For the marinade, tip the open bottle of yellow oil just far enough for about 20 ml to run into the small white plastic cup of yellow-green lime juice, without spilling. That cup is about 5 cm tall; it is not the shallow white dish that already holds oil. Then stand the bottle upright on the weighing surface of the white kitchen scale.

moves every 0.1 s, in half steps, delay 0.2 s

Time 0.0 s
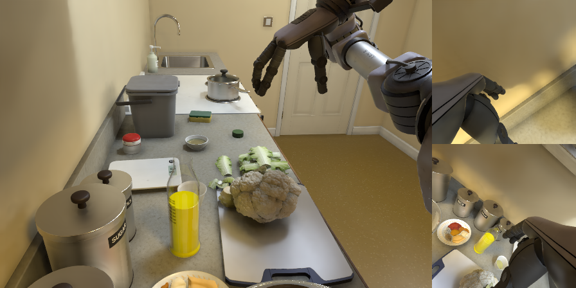C526 R533536391500600500400500491096t515488623i526605624m505606625r484606622l460602603e581523462 L461555203500600500600500509096t515512623i526395624m505394625r484394622l460398603e530571221

hold
R501500498
R503504493495500496500
R510510482488500488500
R513512469480502481500
R520514458473504471500
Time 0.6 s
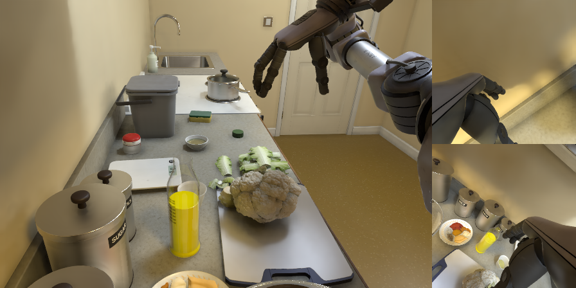C526 R534537389504600496400503491096t515488623i526605624m505606625r484606622l460602603e579524462 L461555203500600500600500509096t515512623i526395624m505394625r484394622l460398603e530571221

R526514448465506464500
R528510438458510456500
R531502431453516446500
R530492428450524438500
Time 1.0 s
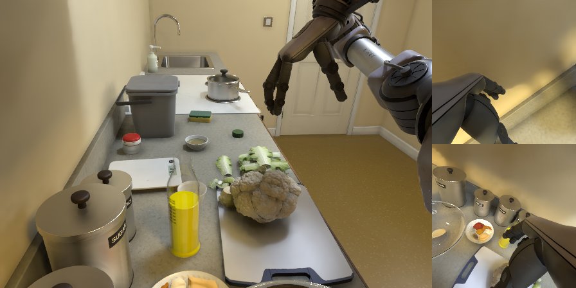C526 R541540377528592472404527492096t515488623i526605624m505606625r484606622l460602603e580521462 L461555203500600500600500509096t515512623i526395624m505394625r484394622l460398603e530571221

R523480425447532430500
R510468424446540421500
R490460431451546415500
R470460437455552410500
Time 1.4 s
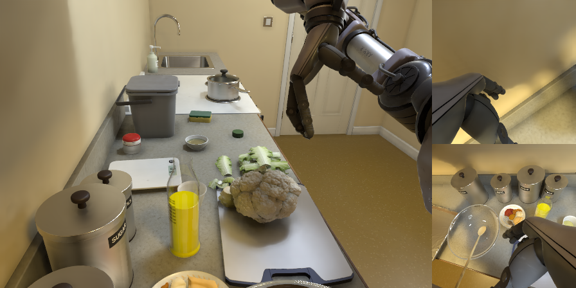C526 R547534360555552435428569493096t515488623i526605624m505606625r484606622l460602603e578516461 L461555203500600500600500509096t515512623i526395624m505394625r484394622l460398603e530571221

R447464445460558405500
R427474457465562403500
R413490470473560404500
R406508480478558406500
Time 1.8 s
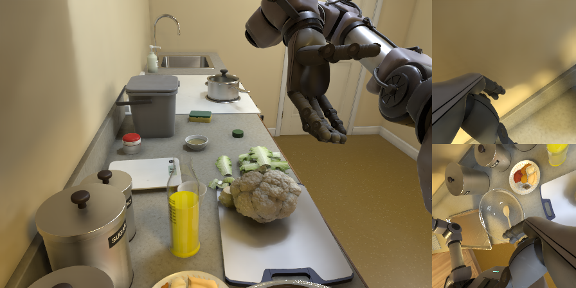C526 R536525347537493407484598487096t515488623i526605624m505606625r484606622l460602603e573512459 L461555203500600500600500509096t515512623i526395624m505394625r484394622l460398603e530571221

R403528488486556410500
R406542496489552417500
R417550502494548426500
R432552506497540436500
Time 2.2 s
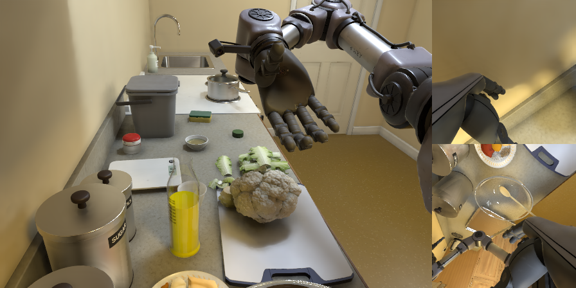C526 R515529344487474404539587470096t515488623i526605624m505606625r484606622l460602603e567509457 L461555203500600500600500509096t515512623i526395624m505394625r484394622l460398603e530571221

R449550509499532450500
R462542508500526463500
R476528505499516476500
R490512502501508487500
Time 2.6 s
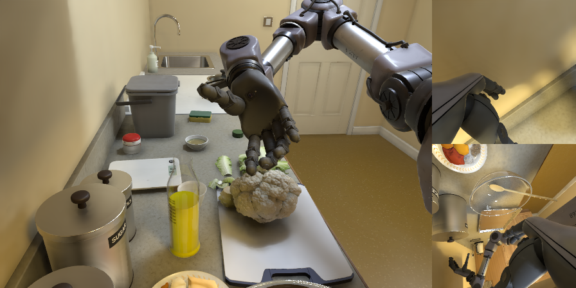C526 R502539346455484412560567457096t515488623i526605624m505606625r484606622l460602603e563510457 L461555203500600500600500509096t515512623i526395624m505394625r484394622l460398603e530571221

R497504501
hold
hold
hold
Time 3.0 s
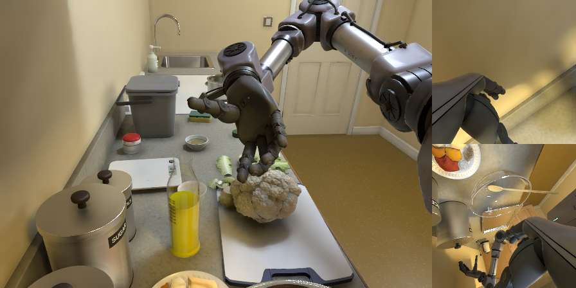C526 R500541346451486414563564455096t515488623i526605624m505606625r484606622l460602603e562510456 L461555203500600500600500509096t515512623i526395624m505394625r484394622l460398603e530571221

R496498500
R482496506498508495500
R460490518493522486500
R436484534488536478500
R411480552481548468500
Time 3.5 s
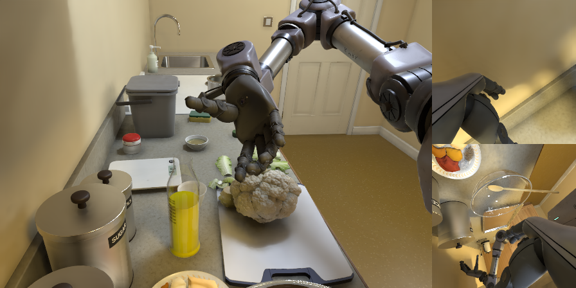C526 R498541347447487416562561451096t515488623i526605624m505606625r484606622l460602603e562510457 L461555203500600500600500509096t515512623i526395624m505394625r484394622l460398603e530571221

R394482573475560457500
R387488594466568447500
R384496616458576435500
R394512634447580426500
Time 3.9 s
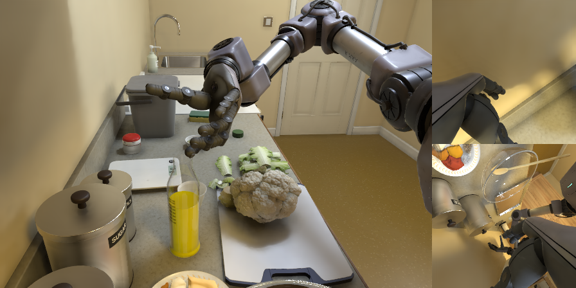C526 R474537364414498449548530418096t515488623i526605624m505606625r484606622l460602603e565516459 L461555203500600500600500509096t515512623i526395624m505394625r484394622l460398603e530571221

R411532640437580417500
R432554636429576412500
R458570621424570407500
R482582599418566405500
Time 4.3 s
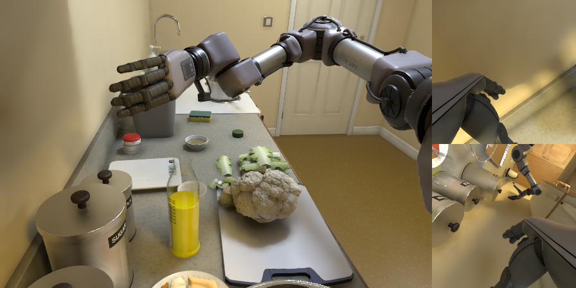C526 R455543390407535489504481402096t515488623i526605624m505606625r484606622l460602603e568526461 L461555203500600500600500509096t515512623i526395624m505394625r484394622l460398603e530571221

R506588570416558404500e504574502 Le500500500
R522586540418550405500e500574500
R533572509424538412500e496560498
R539558490428528418500e493548497
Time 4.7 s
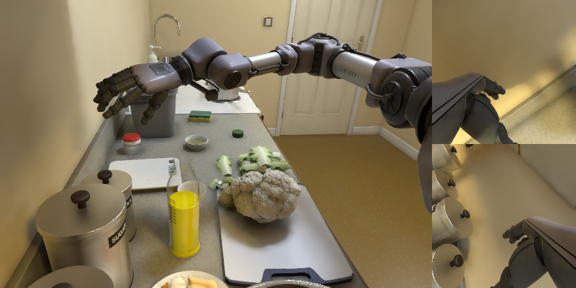C526 R454562409447584486438451438096t515488623i526605624m505606625r484606622l460602603e569540462 L461555203500600500600500509096t515512623i526395624m505394625r484394622l460398603e530571221

R544542477437520424500
R543526470447514435500
R537514470458508445500
R531506474468504458500
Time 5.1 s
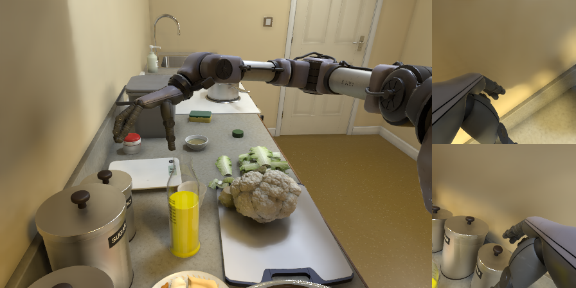C526 R464574404495585447406477473096t515488623i526605624m505606625r484606622l460602603e568549460 L461555203500600500600500509096t515512623i526395624m505394625r484394622l460398603e530571221

R521502481477500471500
R513500490487500484500
hold
hold
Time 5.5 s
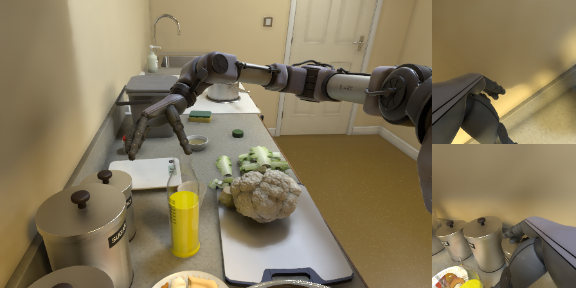C526 R471575399515570430402499478096t515488623i526605624m505606625r484606622l460602603e566553459 L461555203500600500600500509096t515512623i526395624m505394625r484394622l460398603e530571221

hold
R504516500494498498500t500502501i500498501m500498500r500498500l500499501
R512534498486498496500t500504501i500495501m500495500r500495500l501497502
R521558496478498495500t500504501
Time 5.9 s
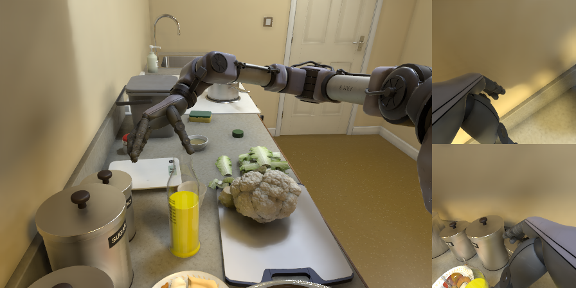C526 R471575398516569429402500478096t515488623i526605624m505606625r484606622l460602603e567553460 L461555203500600500600500509096t515512623i526395624m505394625r484394622l460398603e530571221

R526574494473496493500t500503501i500498500m500499500r500496500l501497501
R528582484470496494500t500507501i500498500m500499500
R528576470473496493500t500501500i500499500m500498500r500499500
R525560456481498494500m500498500
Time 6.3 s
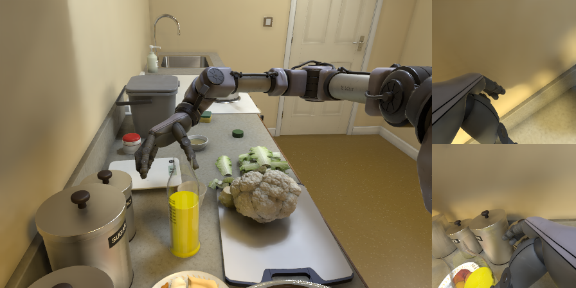C526 R476587397520555419403500476094t515492624i525601625m505602625r484601622l461597606e570557459 L461555203500600500600500509096t515512623i526395624m505394625r484394622l460398603e530571221

R520546441488498497500i500501500
R517534440494498500500
R513522449
R510512465
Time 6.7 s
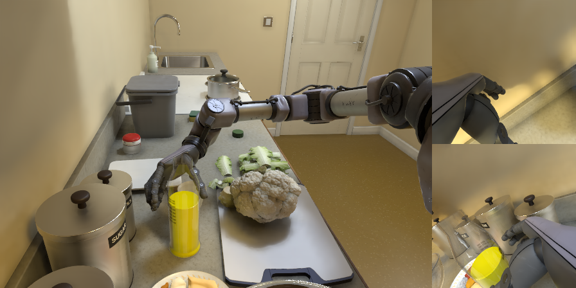C526 R481599386524543413403500474092t515493624i525600625m505601625r484600622l462595607e573572454 L461555203500600500600500509096t515512623i526395624m505394625r484394622l460398603e530571221

R507506479
R502502490
R500500496
R500500500
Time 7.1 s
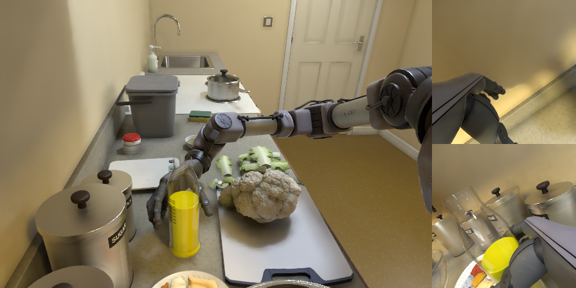C526 R483602380524542413404500474092t515493624i525600625m505601625r484600622l462595607e574577452 L461555203500600500600500509096t515512623i526395624m505394625r484394622l460398603e530571221

hold
Rt500502500i500498500m500498500r500498500l501497501
Rt500506500i500495500m500495500r500495500l501494502
Rm500495500l501494502
Rt500505500i500496500m500495500r500495500l501496501
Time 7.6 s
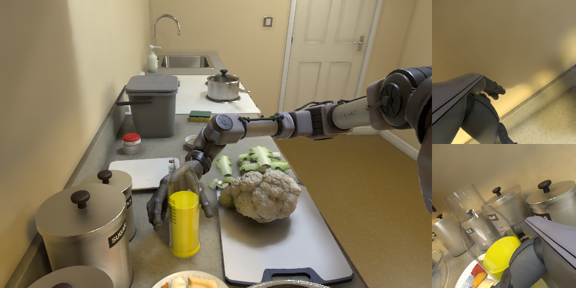C526 R483602379524543413404500474090t515494624i525599626m505600625r485599622l463591608e574577452 L461555203500600500600500509096t515512623i526395624m505394625r484394622l460398603e530571221

Rt500505500i500495500m500495500r500495500l501498500
Rt500505500m500495500r500495500l500499499
Rt500505500i500495500m500495500r500495500l500501499
Rt500505500i500495500m500495500r500495500l499503498
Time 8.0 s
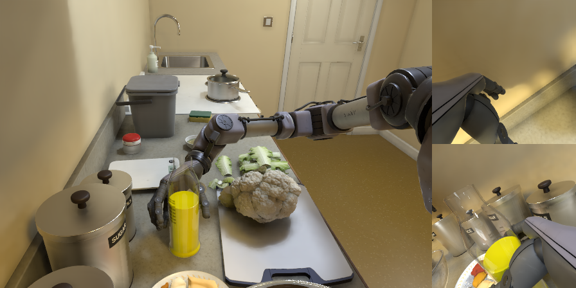C526 R483602379524543413404500474075t515502624i525592626m505592625r485592622l465581611e574577452 L461555203500600500600500509096t515512623i526395624m505394625r484394622l460398603e530571221

Rt500505500i500495500m500495500r500495500l499504498
Rt500505500i500495500m500495500r500495500l499504498
Rt499500500i500495500m500495500r500495500l498508498
Ri500495500m500495500r500495500
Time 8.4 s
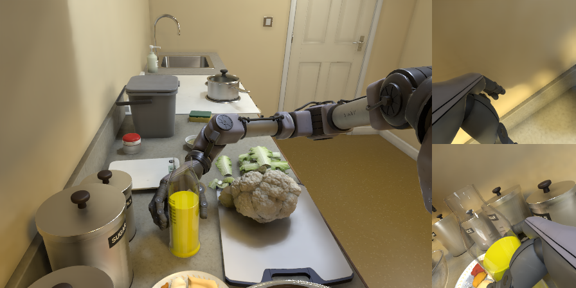C526 R483602379524543413404500474065t515507624i524587625m505587625r486587622l465580611e574577452 L461555203500600500600500509096t515512623i526395624m505394625r484394622l460398603e530571221

Rt500499500i500495500m500495500r500495500
Ri500495500m500495500r500495500
Ri500495500m500495500r500495500
Ri500495500m500495500r500495500
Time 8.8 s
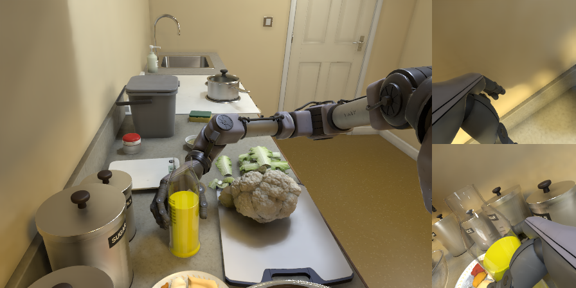C526 R483602379524543413403500474060t515506624i524581625m505581625r486581622l463587610e574577452 L461555203500600500600500509096t515512623i526395624m505394625r484394622l460398603e530571221

Ri500495500m500495500r500501500
Ri500495500m500495500r500501500
Ri500495500m500499500
Ri500495500
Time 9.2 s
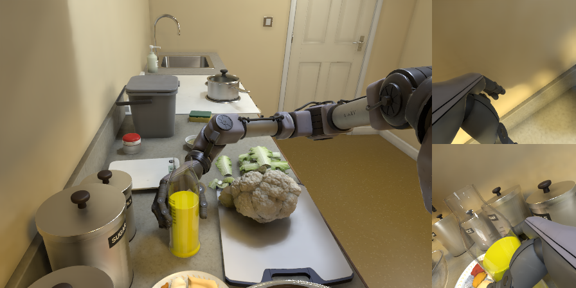C526 R483602379524543413404500474055t515505624i523575625m505576625r486579622l463588610e574577452 L461555203500600500600500509096t515512623i526395624m505394625r484394622l460398603e530571221

Ri499495500
Rt500511500i500496499m500496499r500499500
Rt501529497i499488497m500492498r500497499l500499500
Rt503545490i498479493m500487496r500494499
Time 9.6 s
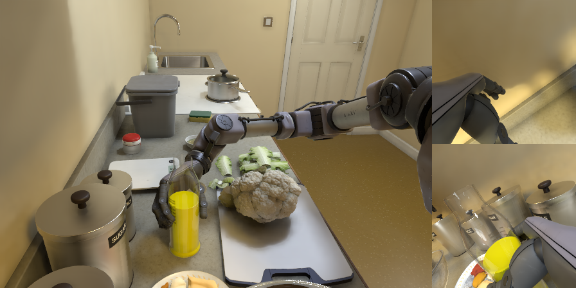C526 R483602379524543413404500474053t515505624i523571626m505575626r486580622l463588610e574577452 L461555203500600500600500509096t515512623i526395624m505394625r484394622l460398603e530571221

Rt504546487i498476492m500485495r500493499l500499500
Rt504545487i498473491m500482495
hold
Rr501492499
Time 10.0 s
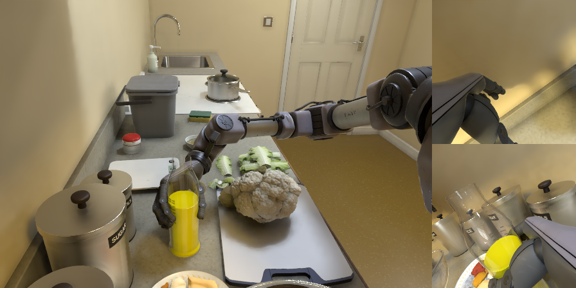C526 R483602379524542413404500474045t515513624i523570625m505575625r486579621l464583611e574577452 L461555203500600500600500509096t515512623i526395624m505394625r484394622l460398603e530571221

hold
hold
R500490500
R499478502501500498500
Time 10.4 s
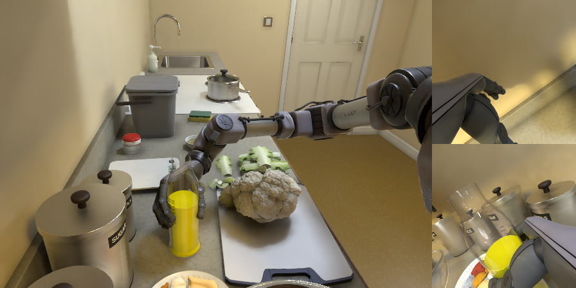C526 R483602379524543413403499474045t515512624i523570625m505574626r486579621l465583611e574577452 L461555203500600500600500509096t515512623i526395624m505394625r484394622l460398603e530571221

R500456506503496497500
R498440514510494498500
R499432528519490497500
R501434539524486495500
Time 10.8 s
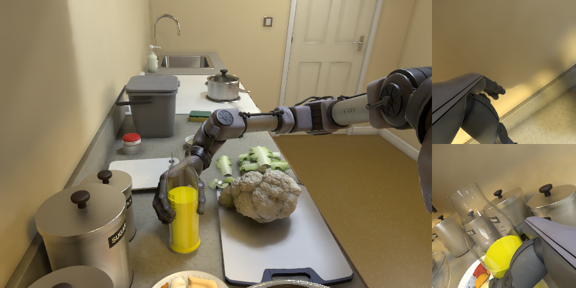C526 R484596380526544414404501472045t515512624i523570625m505574626r486579622l465583611e572568456 L462555203500600500600500509096t515512623i526395624m505394625r484394622l460398603e530571221

R501442550528486495500
R500454556533488494500
R501464565535488495500
R503474571535490495500
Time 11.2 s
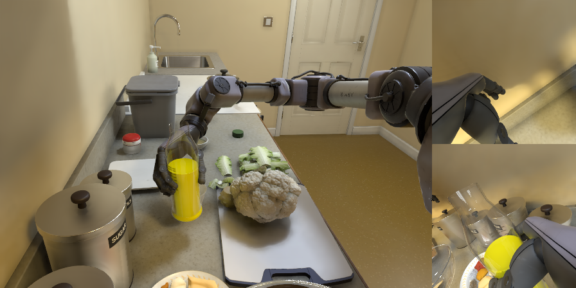C526 R484584390534558426407510465045t515513624i523570625m505574626r486579622l464583611e568554459 L461555203500600500600500509096t515512623i526395624m505394625r484394622l460398603e530571221

R503486575534492497500
R503494581536494498500
R503504586536496496500
R502514588537496494500
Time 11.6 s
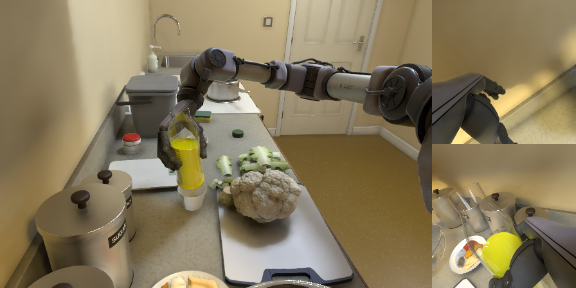C526 R485580406540573445410522463044t515513624i523570625m505574626r486579622l464583611e566549460 L462555203500600500600500509096t515512623i526395624m505394625r484394622l460398603e530571221

R503526590537496494500
R507534587537496494500
R509542586535498493500
R511550583534498492500
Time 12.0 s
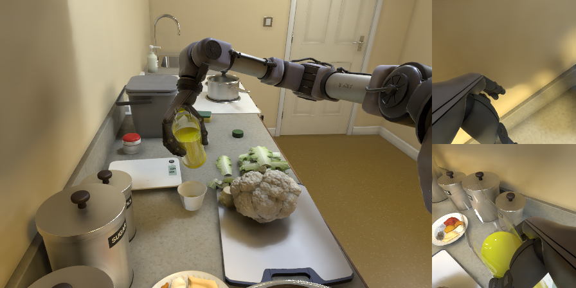C526 R485584425544583467412535469044t515513624i523570625m505574626r486579622l464583611e565551459 L461555203500600500600500509096t515512623i526395624m505394625r484394622l460398603e530571221

R511558576532496492500
R513558568529496493500
R514554556526496496500
R513544542521496496500
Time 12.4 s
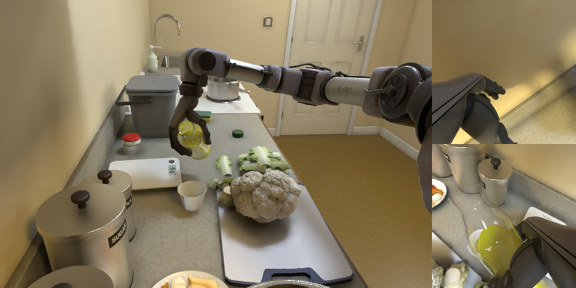C526 R488595443550586487414546476044t515513624i523570625m505574626r486580622l464583611e565557458 L462555203500600500600500509096t515512623i526395624m505394625r484394622l460398603e530571221

R508528527514496497500t506544487m500482493
R503518514509498499500
R501508509
R501502503503500499500
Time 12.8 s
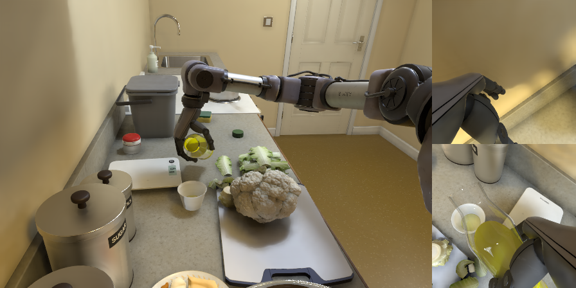C526 R490603451552585498416551480044t515513624i523570625m505574626r486579622l464583611e566559458 L462555203500600500600500509096t515512623i526395624m505394625r484394622l460398603e530571221

hold
R498496499
hold
hold
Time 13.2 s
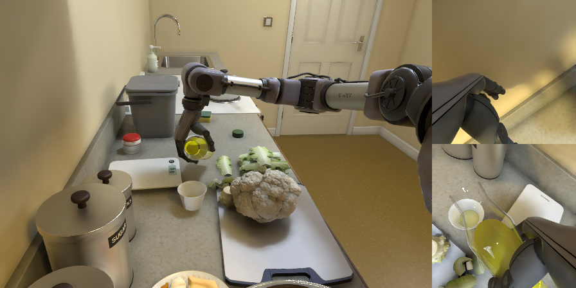C526 R491604452552585500416551481044t516513624i523570625m505574626r486579622l464583611e566560458 L461555203500600500600500509096t515512623i526395624m505394625r484394622l460398603e530571221

R497504503507496503500
R491508505515494506500
R491510505517492507500
R492510503517492507500
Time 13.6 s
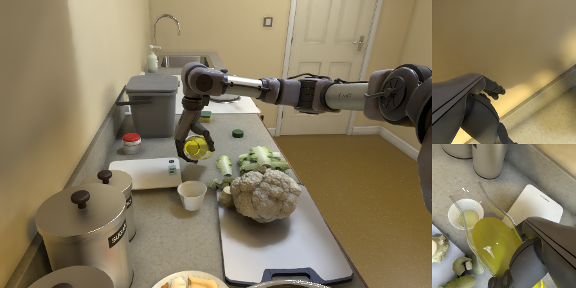C526 R490605452551586503416551481044t516513624i523570625m505574626r486579622l464584611e566561457 L461555203500600500600500509096t515512623i526395624m505394625r484394622l460398603e530571221

R491510505517492505500
R490510502517494505500t503546485i498473491m500483495r500494499
R489510500517494507500
R492510503517494507500
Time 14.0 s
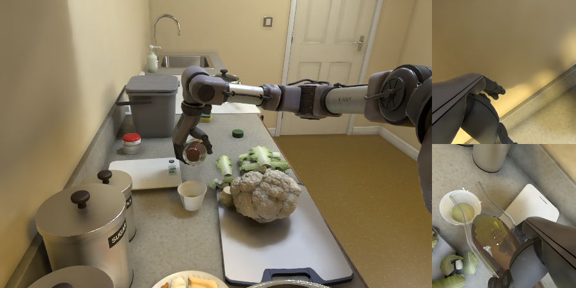C526 R488608453546587518414549483044t516513624i523570625m505574626r486579622l464584611e566567455 L461555203500600500600500509096t515512623i526395624m505394625r484394622l460398603e530571221

R497508503516496504500
R497504501512498503500
R499502502508500501500
R499502502
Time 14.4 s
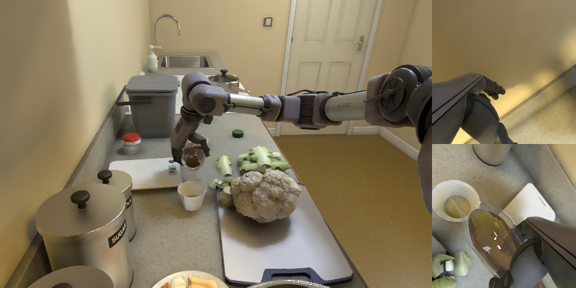C526 R487610454543586527413547485044t515513623i523570625m505575626r486580622l464584610e566572453 L462555203500600500600500509096t515512623i526395624m505394625r484394622l460398603e530571221

R499500502504500500500
hold
R498498499
hold
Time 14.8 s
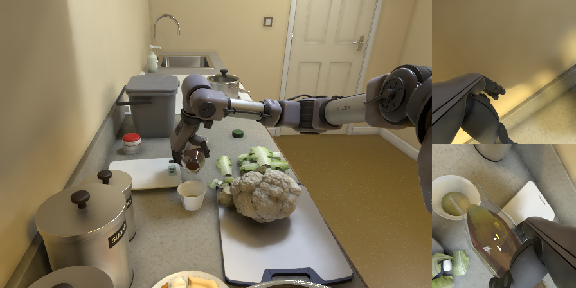C526 R487611455542585530413548487044t515513623i523570625m505575626r486580622l464584610e566574452 L462555203500600500600500509096t515512623i526395624m505394625r484394622l460398603e530571221

hold
hold
hold
hold
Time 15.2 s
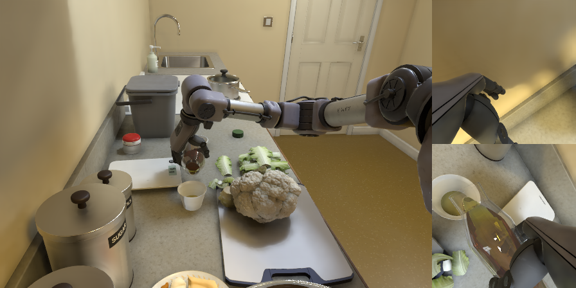C526 R487611454542585530413548487044t515513623i523570625m505575626r486580622l464585610e566574452 L462555203500600500600500509096t515512623i526395624m505394625r484394622l460398603e530571221

hold
hold
hold
hold
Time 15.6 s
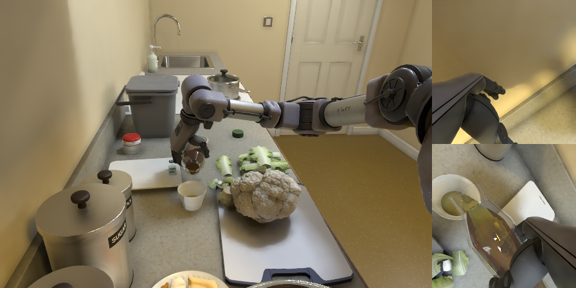C526 R487611454543585530413548487044t515513623i523570625m505575626r486580622l464585610e566574452 L462555203500600500600500509096t515512623i526395624m505394625r484394622l460398603e530571221

R500500500502500501500
R500502500504500500500
R500500500504500500500
hold
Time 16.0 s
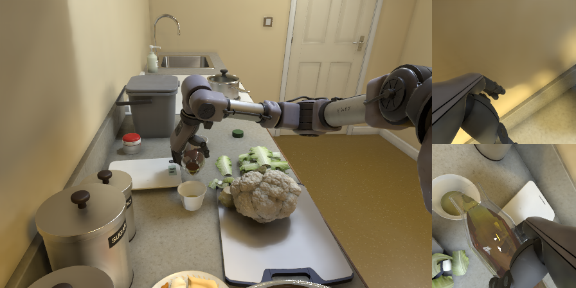C526 R487611455542585531413548487044t515513623i523570625m505575626r486580622l464585610e565575451 L461555203500600500600500509096t515512623i526395624m505394625r484394622l460398603e530571221

hold
hold
hold
hold
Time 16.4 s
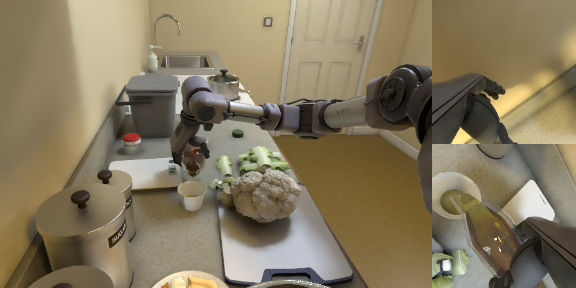C526 R487611455543585532413548488044t515513623i523570625m505575626r486580622l464585610e565576451 L462555203500600500600500509096t515512623i526395624m505394625r484394622l460398603e530571221

hold
hold
hold
hold
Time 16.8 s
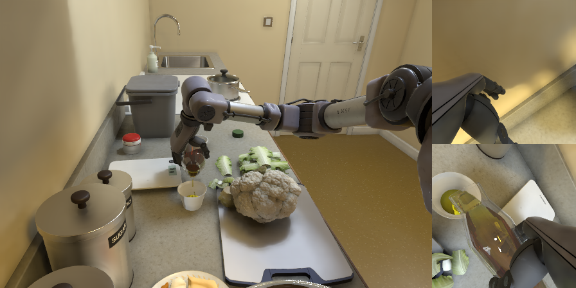C526 R487611455543585532413548488044t515513623i523570625m505575626r486580622l464585610e565576451 L462555203500600500600500509096t515512623i526395624m505394625r484394622l460398603e530571221

hold
hold
hold
hold
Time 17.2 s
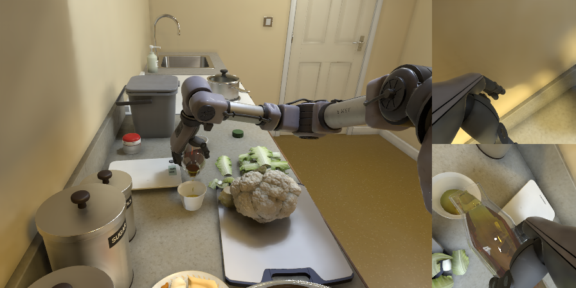C526 R487611455543585532413548488044t515513623i523570625m505575626r486580622l464585610e565576451 L462555203500600500600500509096t515512623i526395624m505394625r484394622l460398603e530571221

R499500502502500501500
R499502502504500500500
hold
R498498499502500501500
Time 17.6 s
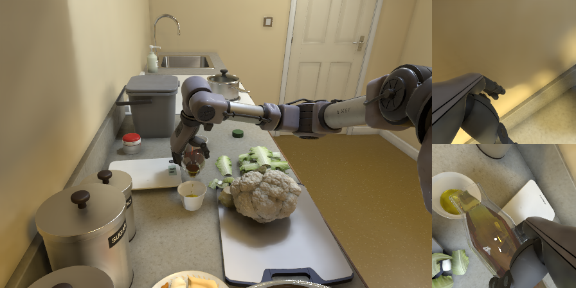C526 R487612455543584533413548488044t515513623i523570625m505575626r486580622l464585610e565577450 L461555203500600500600500509096t515512623i526395624m505394625r484394622l460398603e530571221

hold
hold
hold
hold
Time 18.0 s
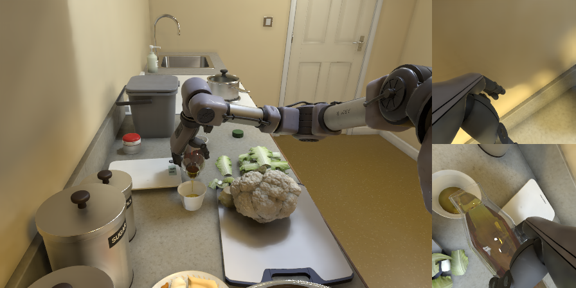C526 R487612455542584533413548489044t515513623i523570625m505575626r486580622l464585610e565577450 L462555203500600500600500509096t515512623i526395624m505394625r484394622l460398603e530571221

hold
hold
hold
hold
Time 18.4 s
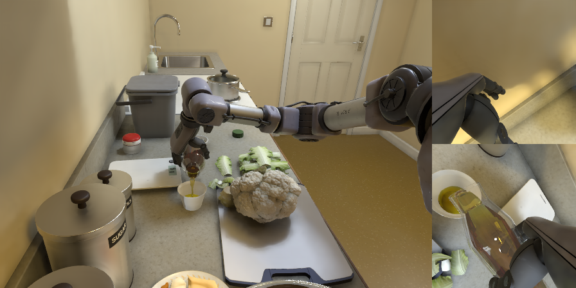C526 R487612455542584534413548489044t515513623i523570625m505575626r486580622l464585610e565577450 L462555203500600500600500509096t515512623i526395624m505394625r484394622l460398603e530571221

hold
hold
hold
hold
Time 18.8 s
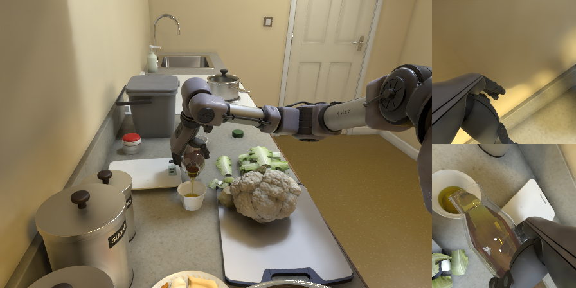C526 R487612455542584534413548489044t515513623i523570625m505575626r486580622l464585610e565577450 L462555203500600500600500509096t515512623i526395624m505394625r484394622l460398603e530571221

hold
hold
hold
hold
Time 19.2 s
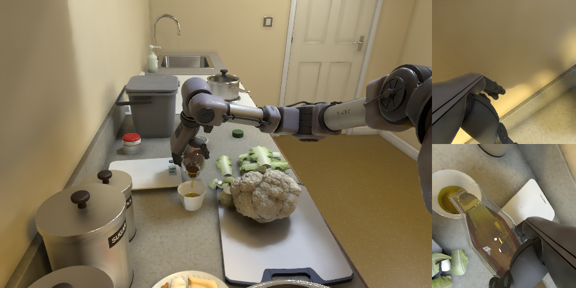C526 R487612455542584534413548489044t515513623i523570625m505575626r486580622l464585610e565577450 L461555203500600500600500509096t515512623i526395624m505394625r484394622l460398603e530571221

hold
hold
hold
hold
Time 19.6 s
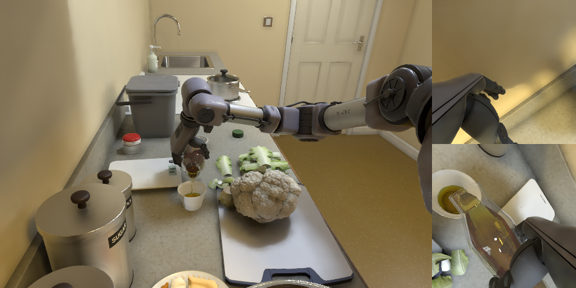C526 R487612455542584534413548489044t515513623i523570625m505575626r486580622l464585610e565577450 L461555203500600500600500509096t515512623i526395624m505394625r484394622l460398603e530571221

hold
hold
hold
hold
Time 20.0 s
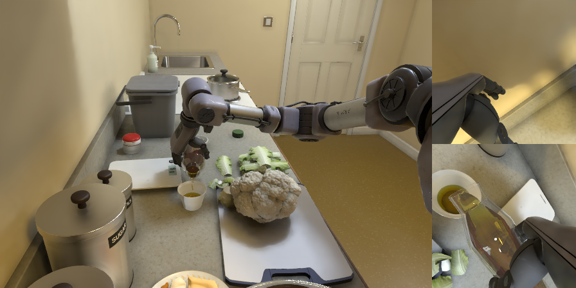C526 R487612455542584533413548489044t515513623i523570625m505575626r486580622l464585610e565577450 L461555203500600500600500509096t515512623i526395624m505394625r484394622l460398603e530571221

hold
R498490499491500501500
R499482497483500499500
R500478500480500500500
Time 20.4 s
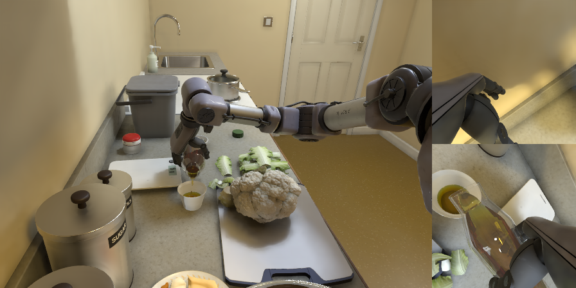C526 R487612455542584533413548489044t515513623i523570625m505575626r486580622l464585610e565576451 L461555203500600500600500509096t515512623i526395624m505394625r484394622l460398603e530571221

R499482497482500501500
R499484497482500501500
R497482497482500501500
R494466500478502502500
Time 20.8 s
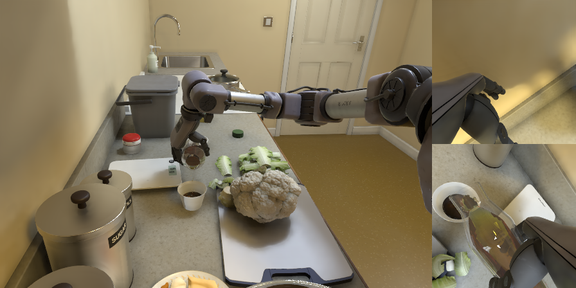C526 R487608454543588521413546482044t515513623i523570625m505575626r486580622l464585610e567565456 L462555203500600500600500509096t515512623i526395624m505394625r484394622l460398603e530571221

R486450503472504505500
R474430511469508511500
R468422515470512514500
R463426511472516516500
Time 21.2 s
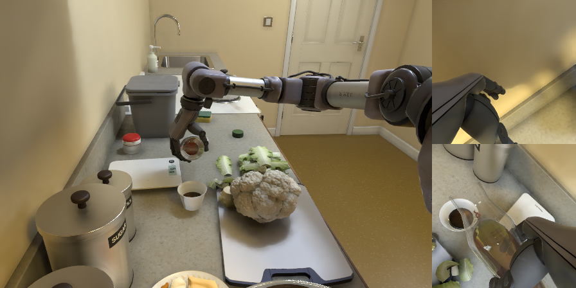C526 R485601453540591504412540475044t514513623i523570625m505575626r486580622l464585610e567554459 L461555203500600500600500509096t515512623i526395624m505394625r484394622l460398603e530571221

R461438505471516518500
R459452500471516518500
R458464496471516518500
R457474493471518518500
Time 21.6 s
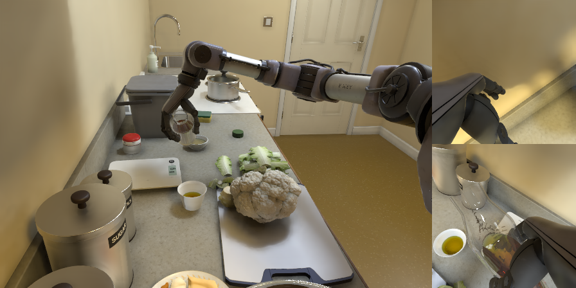C526 R476587454528594479405524478044t514513623i523570625m505575626r486580622l464585610e564552459 L462555203500600500600500509096t515512623i526395624m505394625r484394622l460398603e530571221

R459482494472520516500t505546485i498472491m500481494r500494499
R457488493470520514500
R456492492470520514500
R455498494472520514500
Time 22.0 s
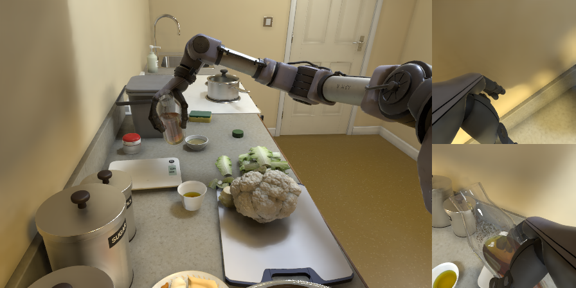C526 R467582451513589456401508487044t514513623i523570625m505574626r486580622l464585610e562554458 L462555203500600500600500509096t515512623i526395624m505394625r484394622l460398603e530571221

R456502497473522513500
R457508499472524510500
R457512499470524509500
R456518501471524507500
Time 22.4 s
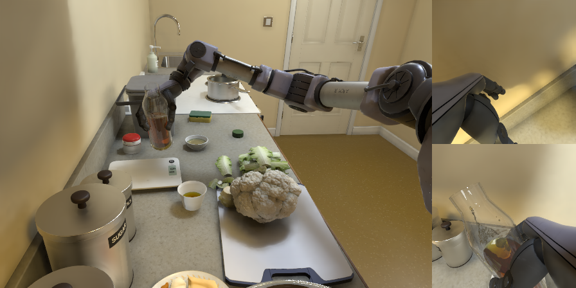C526 R457581449497577437400498502044t514513623i523570625m505574626r486580621l464585610e559560456 L462555203500600500600500509096t515512623i526395624m505394625r484394622l460398603e530571221

R455520503471524507500
R456524506472524505500
R458530508474524504500
R463538506480520502500
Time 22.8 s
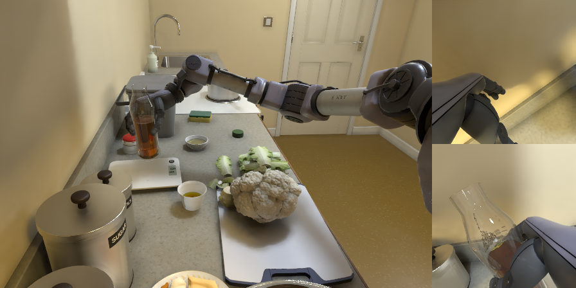C526 R447585448481560423402495520044t514513623i523570625m505574626r486580621l464585610e556567452 L461555203500600500600500509096t515512623i526395624m505394625r484394622l460398603e530571221

R472542504485514500500
R486538503491508501500
R497532503
R501522503
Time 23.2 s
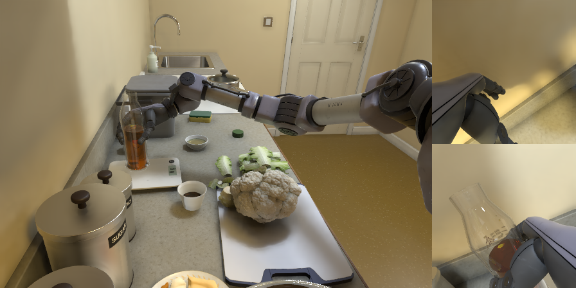C526 R440593449470548417406499533044t514513623i523570625m505574626r486580621l464585610e552573447 L462555203500600500600500509096t515512623i526395624m505394625r484394622l460398603e530571221

R499512502
hold
hold
hold
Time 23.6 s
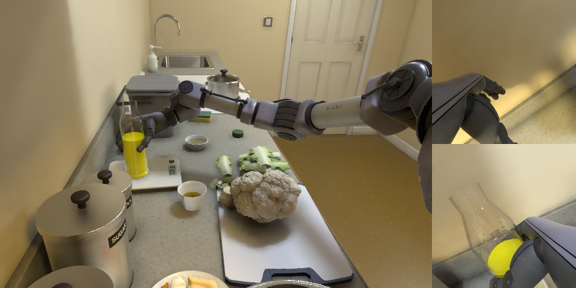C526 R439597449470548417406498534044t514513623i523570625m505574626r486580621l464585610e551574446 L461555203500600500600500509096t515512623i526395624m505394625r484394622l460398603e530571221

hold
hold
hold
hold
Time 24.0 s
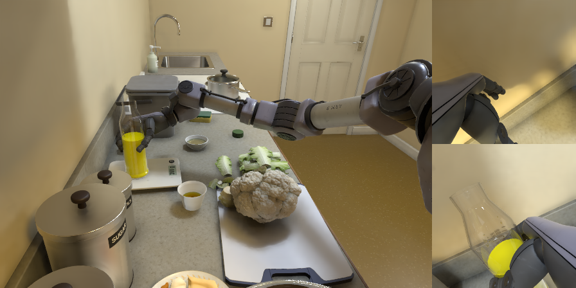C526 R439597449470548418406498534044t514513623i523570625m505574626r486580621l464585610e551574446 L461555203500600500600500509096t515512623i526395624m505394625r484394622l460398603e530571221

hold
hold
R500502500t503532493i498481495m500488496r500496500l500501500
Rt501508499i500495499m500497499r500499500
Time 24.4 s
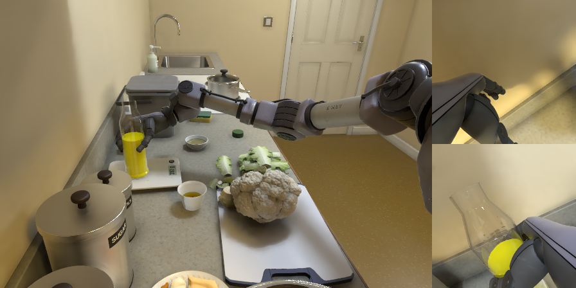C526 R439597449470548418406498534044t514513623i523570625m505574626r486580621l464585610e551574446 L461555203500600500600500509096t515512623i526395624m505394625r484394622l460398603e530571221

Rt500499500i500501500m500501500r500501500
hold
Rm500501500r500501500l500501500
Rt500501500i500501500m500501500r500502500l500501500
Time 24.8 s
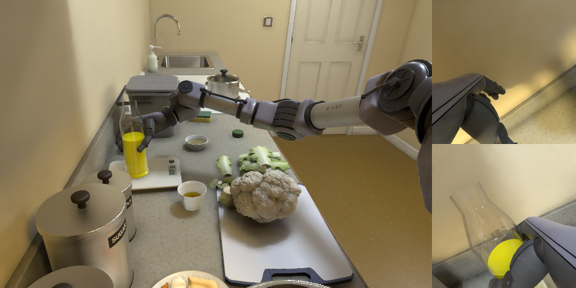C526 R439597450470548418406498534048t514511623i523572625m505575626r486581621l464586610e551574446 L461555203500600500600500509096t515512623i526395624m505394625r484394622l460398603e530571221

Rt500498500i500503500m500504500r500504500l499503499
Rt500495500i501511500m500508499r499507500l498507497
Rt501492501i502516500m500510499r499509500l498510496
Rt501491501i501515500m500511499r499511500l497512495
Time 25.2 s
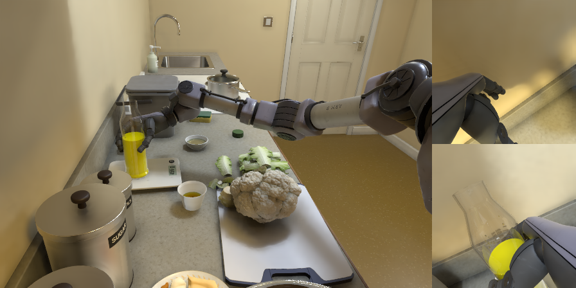C526 R439597449470548418406498534051t514510623i523574625m505578626r486584621l463587610e551574446 L461555203500600500600500509096t515512623i526395624m505394625r484394622l460398603e530571221

Rt501491501i501511500m500510500r499511500l498510496
Rt500491500i501509500m500511500r499510500
Rt500490500i501510500m500511500r499508500
Rt500490499m500511500r499507500
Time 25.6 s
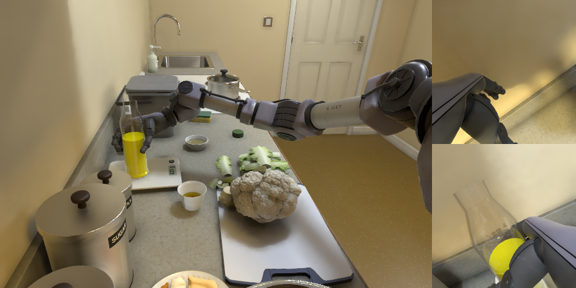C526 R439597449470548418406498534077t515499624i525592625m505591626r485597622l461601604e551574446 L461555203500600500600500509096t515512623i526395624m505394625r484394622l460398603e530571221

Ri501509499m500510500r500505500
hold
hold
hold
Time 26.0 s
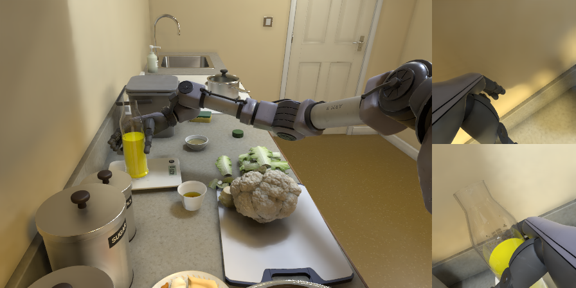C526 R439597449470548418406498534096t515488623i526604625m505605626r484606622l461600604e551574446 L461555203500600500600500509096t515512623i526395624m505394625r484394622l460398603e530571221

hold
hold
hold
hold
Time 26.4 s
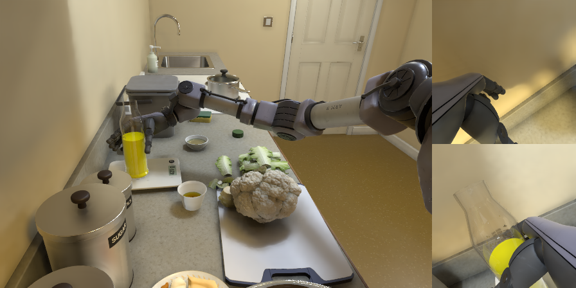C526 R439597449470548418406498534096t515488623i526606624m505606626r484606622l461600604e551574446 L461555203500600500600500509096t515512623i526395624m505394625r484394622l460398603e530571221

hold
hold
hold
hold
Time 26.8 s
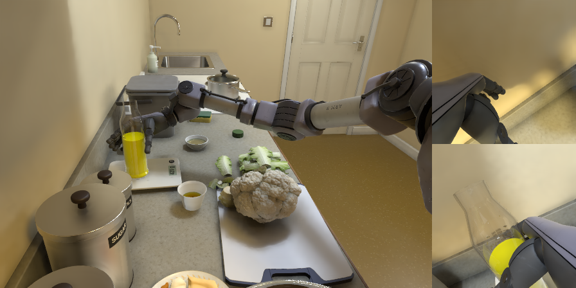C526 R439597449470548418406498534096t515488623i526606624m505606626r484606622l461600604e551574446 L461555203500600500600500509096t515512623i526395624m505394625r484394622l460398603e530571221

hold
hold
hold
hold
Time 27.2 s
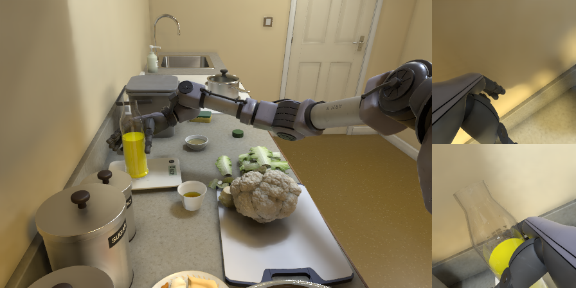C526 R439597449470548418406498534096t515488623i526606624m505606626r484606622l461600604e551574446 L461555203500600500600500509096t515512623i526395624m505394625r484394622l460398603e530571221

hold
hold
hold
hold
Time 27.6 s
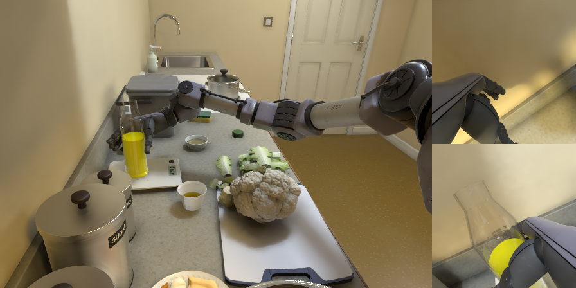C526 R439597449470548418406498534096t515488623i526606624m505606626r484606622l461600604e551574446 L461555203500600500600500509096t515512623i526395624m505394625r484394622l460398603e530571221

hold
hold
hold
hold
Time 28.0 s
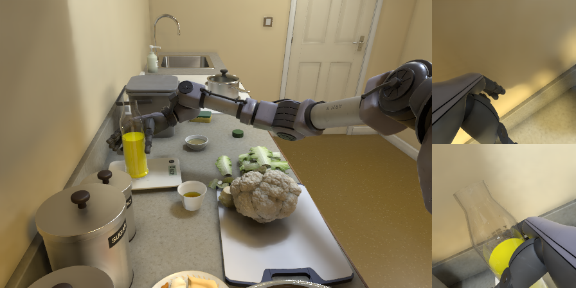C526 R439597449470548418406498534096t515488623i526606624m505606626r484606622l461600604e551574446 L461555203500600500600500509096t515512623i526395624m505394625r484394622l460398603e530571221

hold
hold
hold
hold
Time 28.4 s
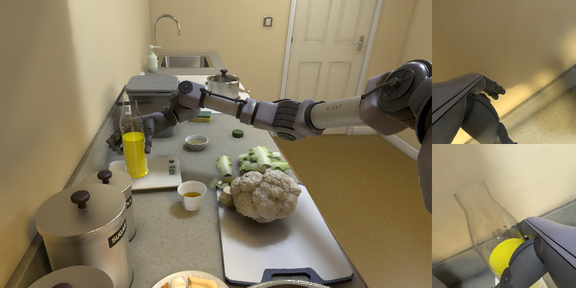C526 R439597449470548418406498534096t515488623i526606624m505606626r484606622l461600604e551574446 L461555203500600500600500509096t515512623i526395624m505394625r484394622l460398603e530571221

hold
hold
hold
hold
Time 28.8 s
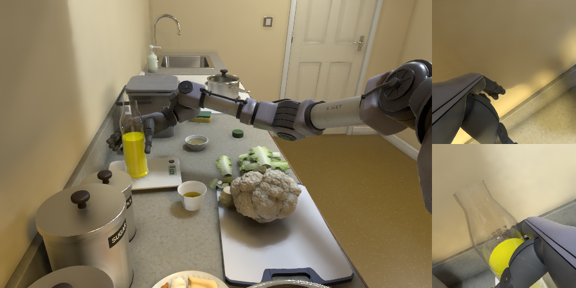C526 R439597449470548418406498534096t515488623i526606624m505606626r484606622l461600604e551574446 L461555203500600500600500509096t515512623i526395624m505394625r484394622l460398603e530571221

hold
hold
hold
hold
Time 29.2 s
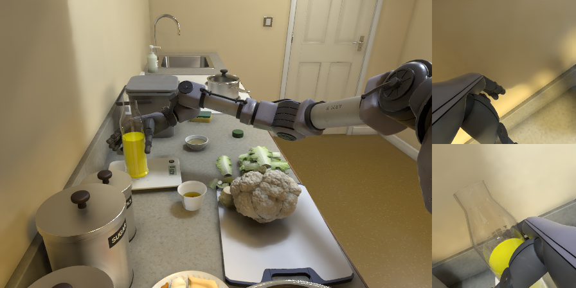C526 R439597449470548418406498534096t515488623i526606624m505606626r484606622l461600604e551574446 L461555203500600500600500509096t515512623i526395624m505394625r484394622l460398603e530571221

hold
R503496508
R509492521
R514486538
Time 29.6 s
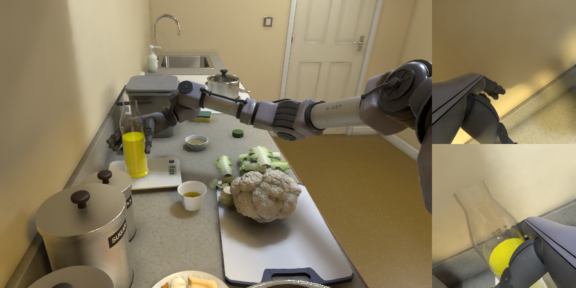C526 R440597450470548418406498534096t515488623i526606624m505606626r484606622l461600604e551574447 L461555203500600500600500509096t515512623i526395624m505394625r484394622l460398603e530571221

R520480552
R524468562
R525462569
R525458569
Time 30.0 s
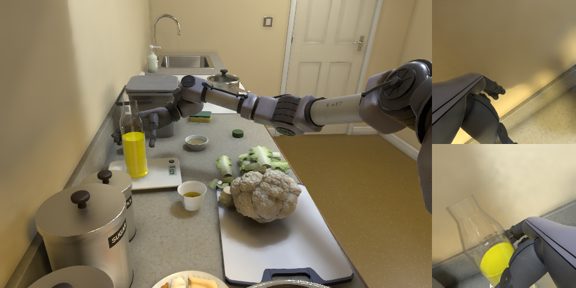C526 R443594458470548418406498534096t515488623i526606624m505606626r484606622l461600604e550568449 L461555203500600500600500509096t515512623i526395624m505394625r484394622l460398603e530571221

R523460564
R519470549
R512482529
R506492511
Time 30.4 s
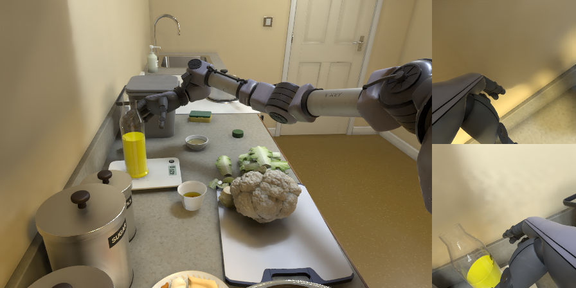C526 R448585473470548418406498534096t515488623i526606624m505606626r484606622l461600604e545560449 L461555203500600500600500509096t515512623i526395624m505394625r484394622l460398603e530571221

hold
hold
hold
hold
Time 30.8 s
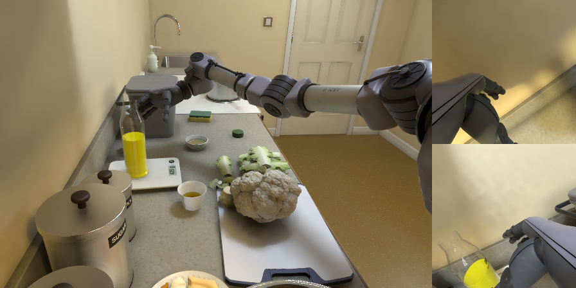C526 R449584475470548418406498533096t515488623i526606624m505606626r484606622l461600604e544559449 L461555203500600500600500509096t515512623i526395624m505394625r484394622l460398603e530571221

hold
hold
hold
hold
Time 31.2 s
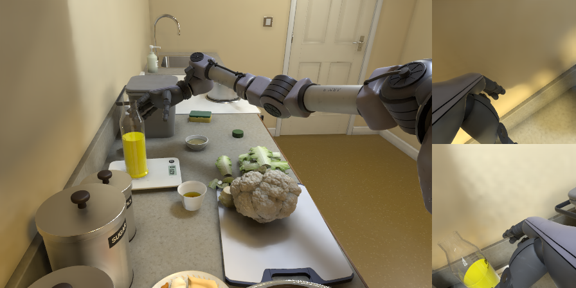C526 R449584475470548418406498534096t515488623i526606624m505606626r484606622l461600604e544559449 L461555203500600500600500509096t515512623i526395624m505394625r484394622l460398603e530571221

hold
hold
hold
hold
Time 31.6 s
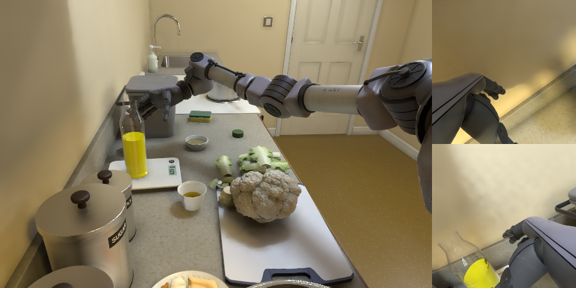C526 R449584475470548418406498534096t515488623i526606624m505606626r484606622l461600604e544559449 L461555203500600500600500509096t515512623i526395624m505394625r484394622l460398603e530571221

hold
hold
hold
hold
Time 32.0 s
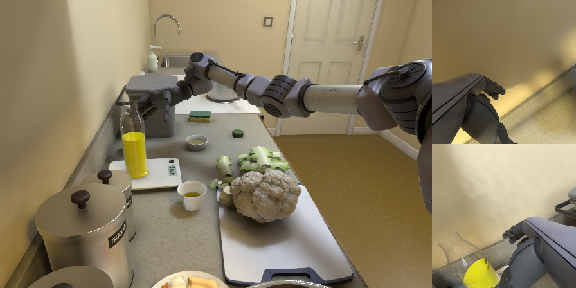C526 R449584475470548418406498534096t515488623i526606624m505606626r484606622l461600604e544559449 L461555203500600500600500509096t515512623i526395624m505394625r484394622l460398603e530571221

done
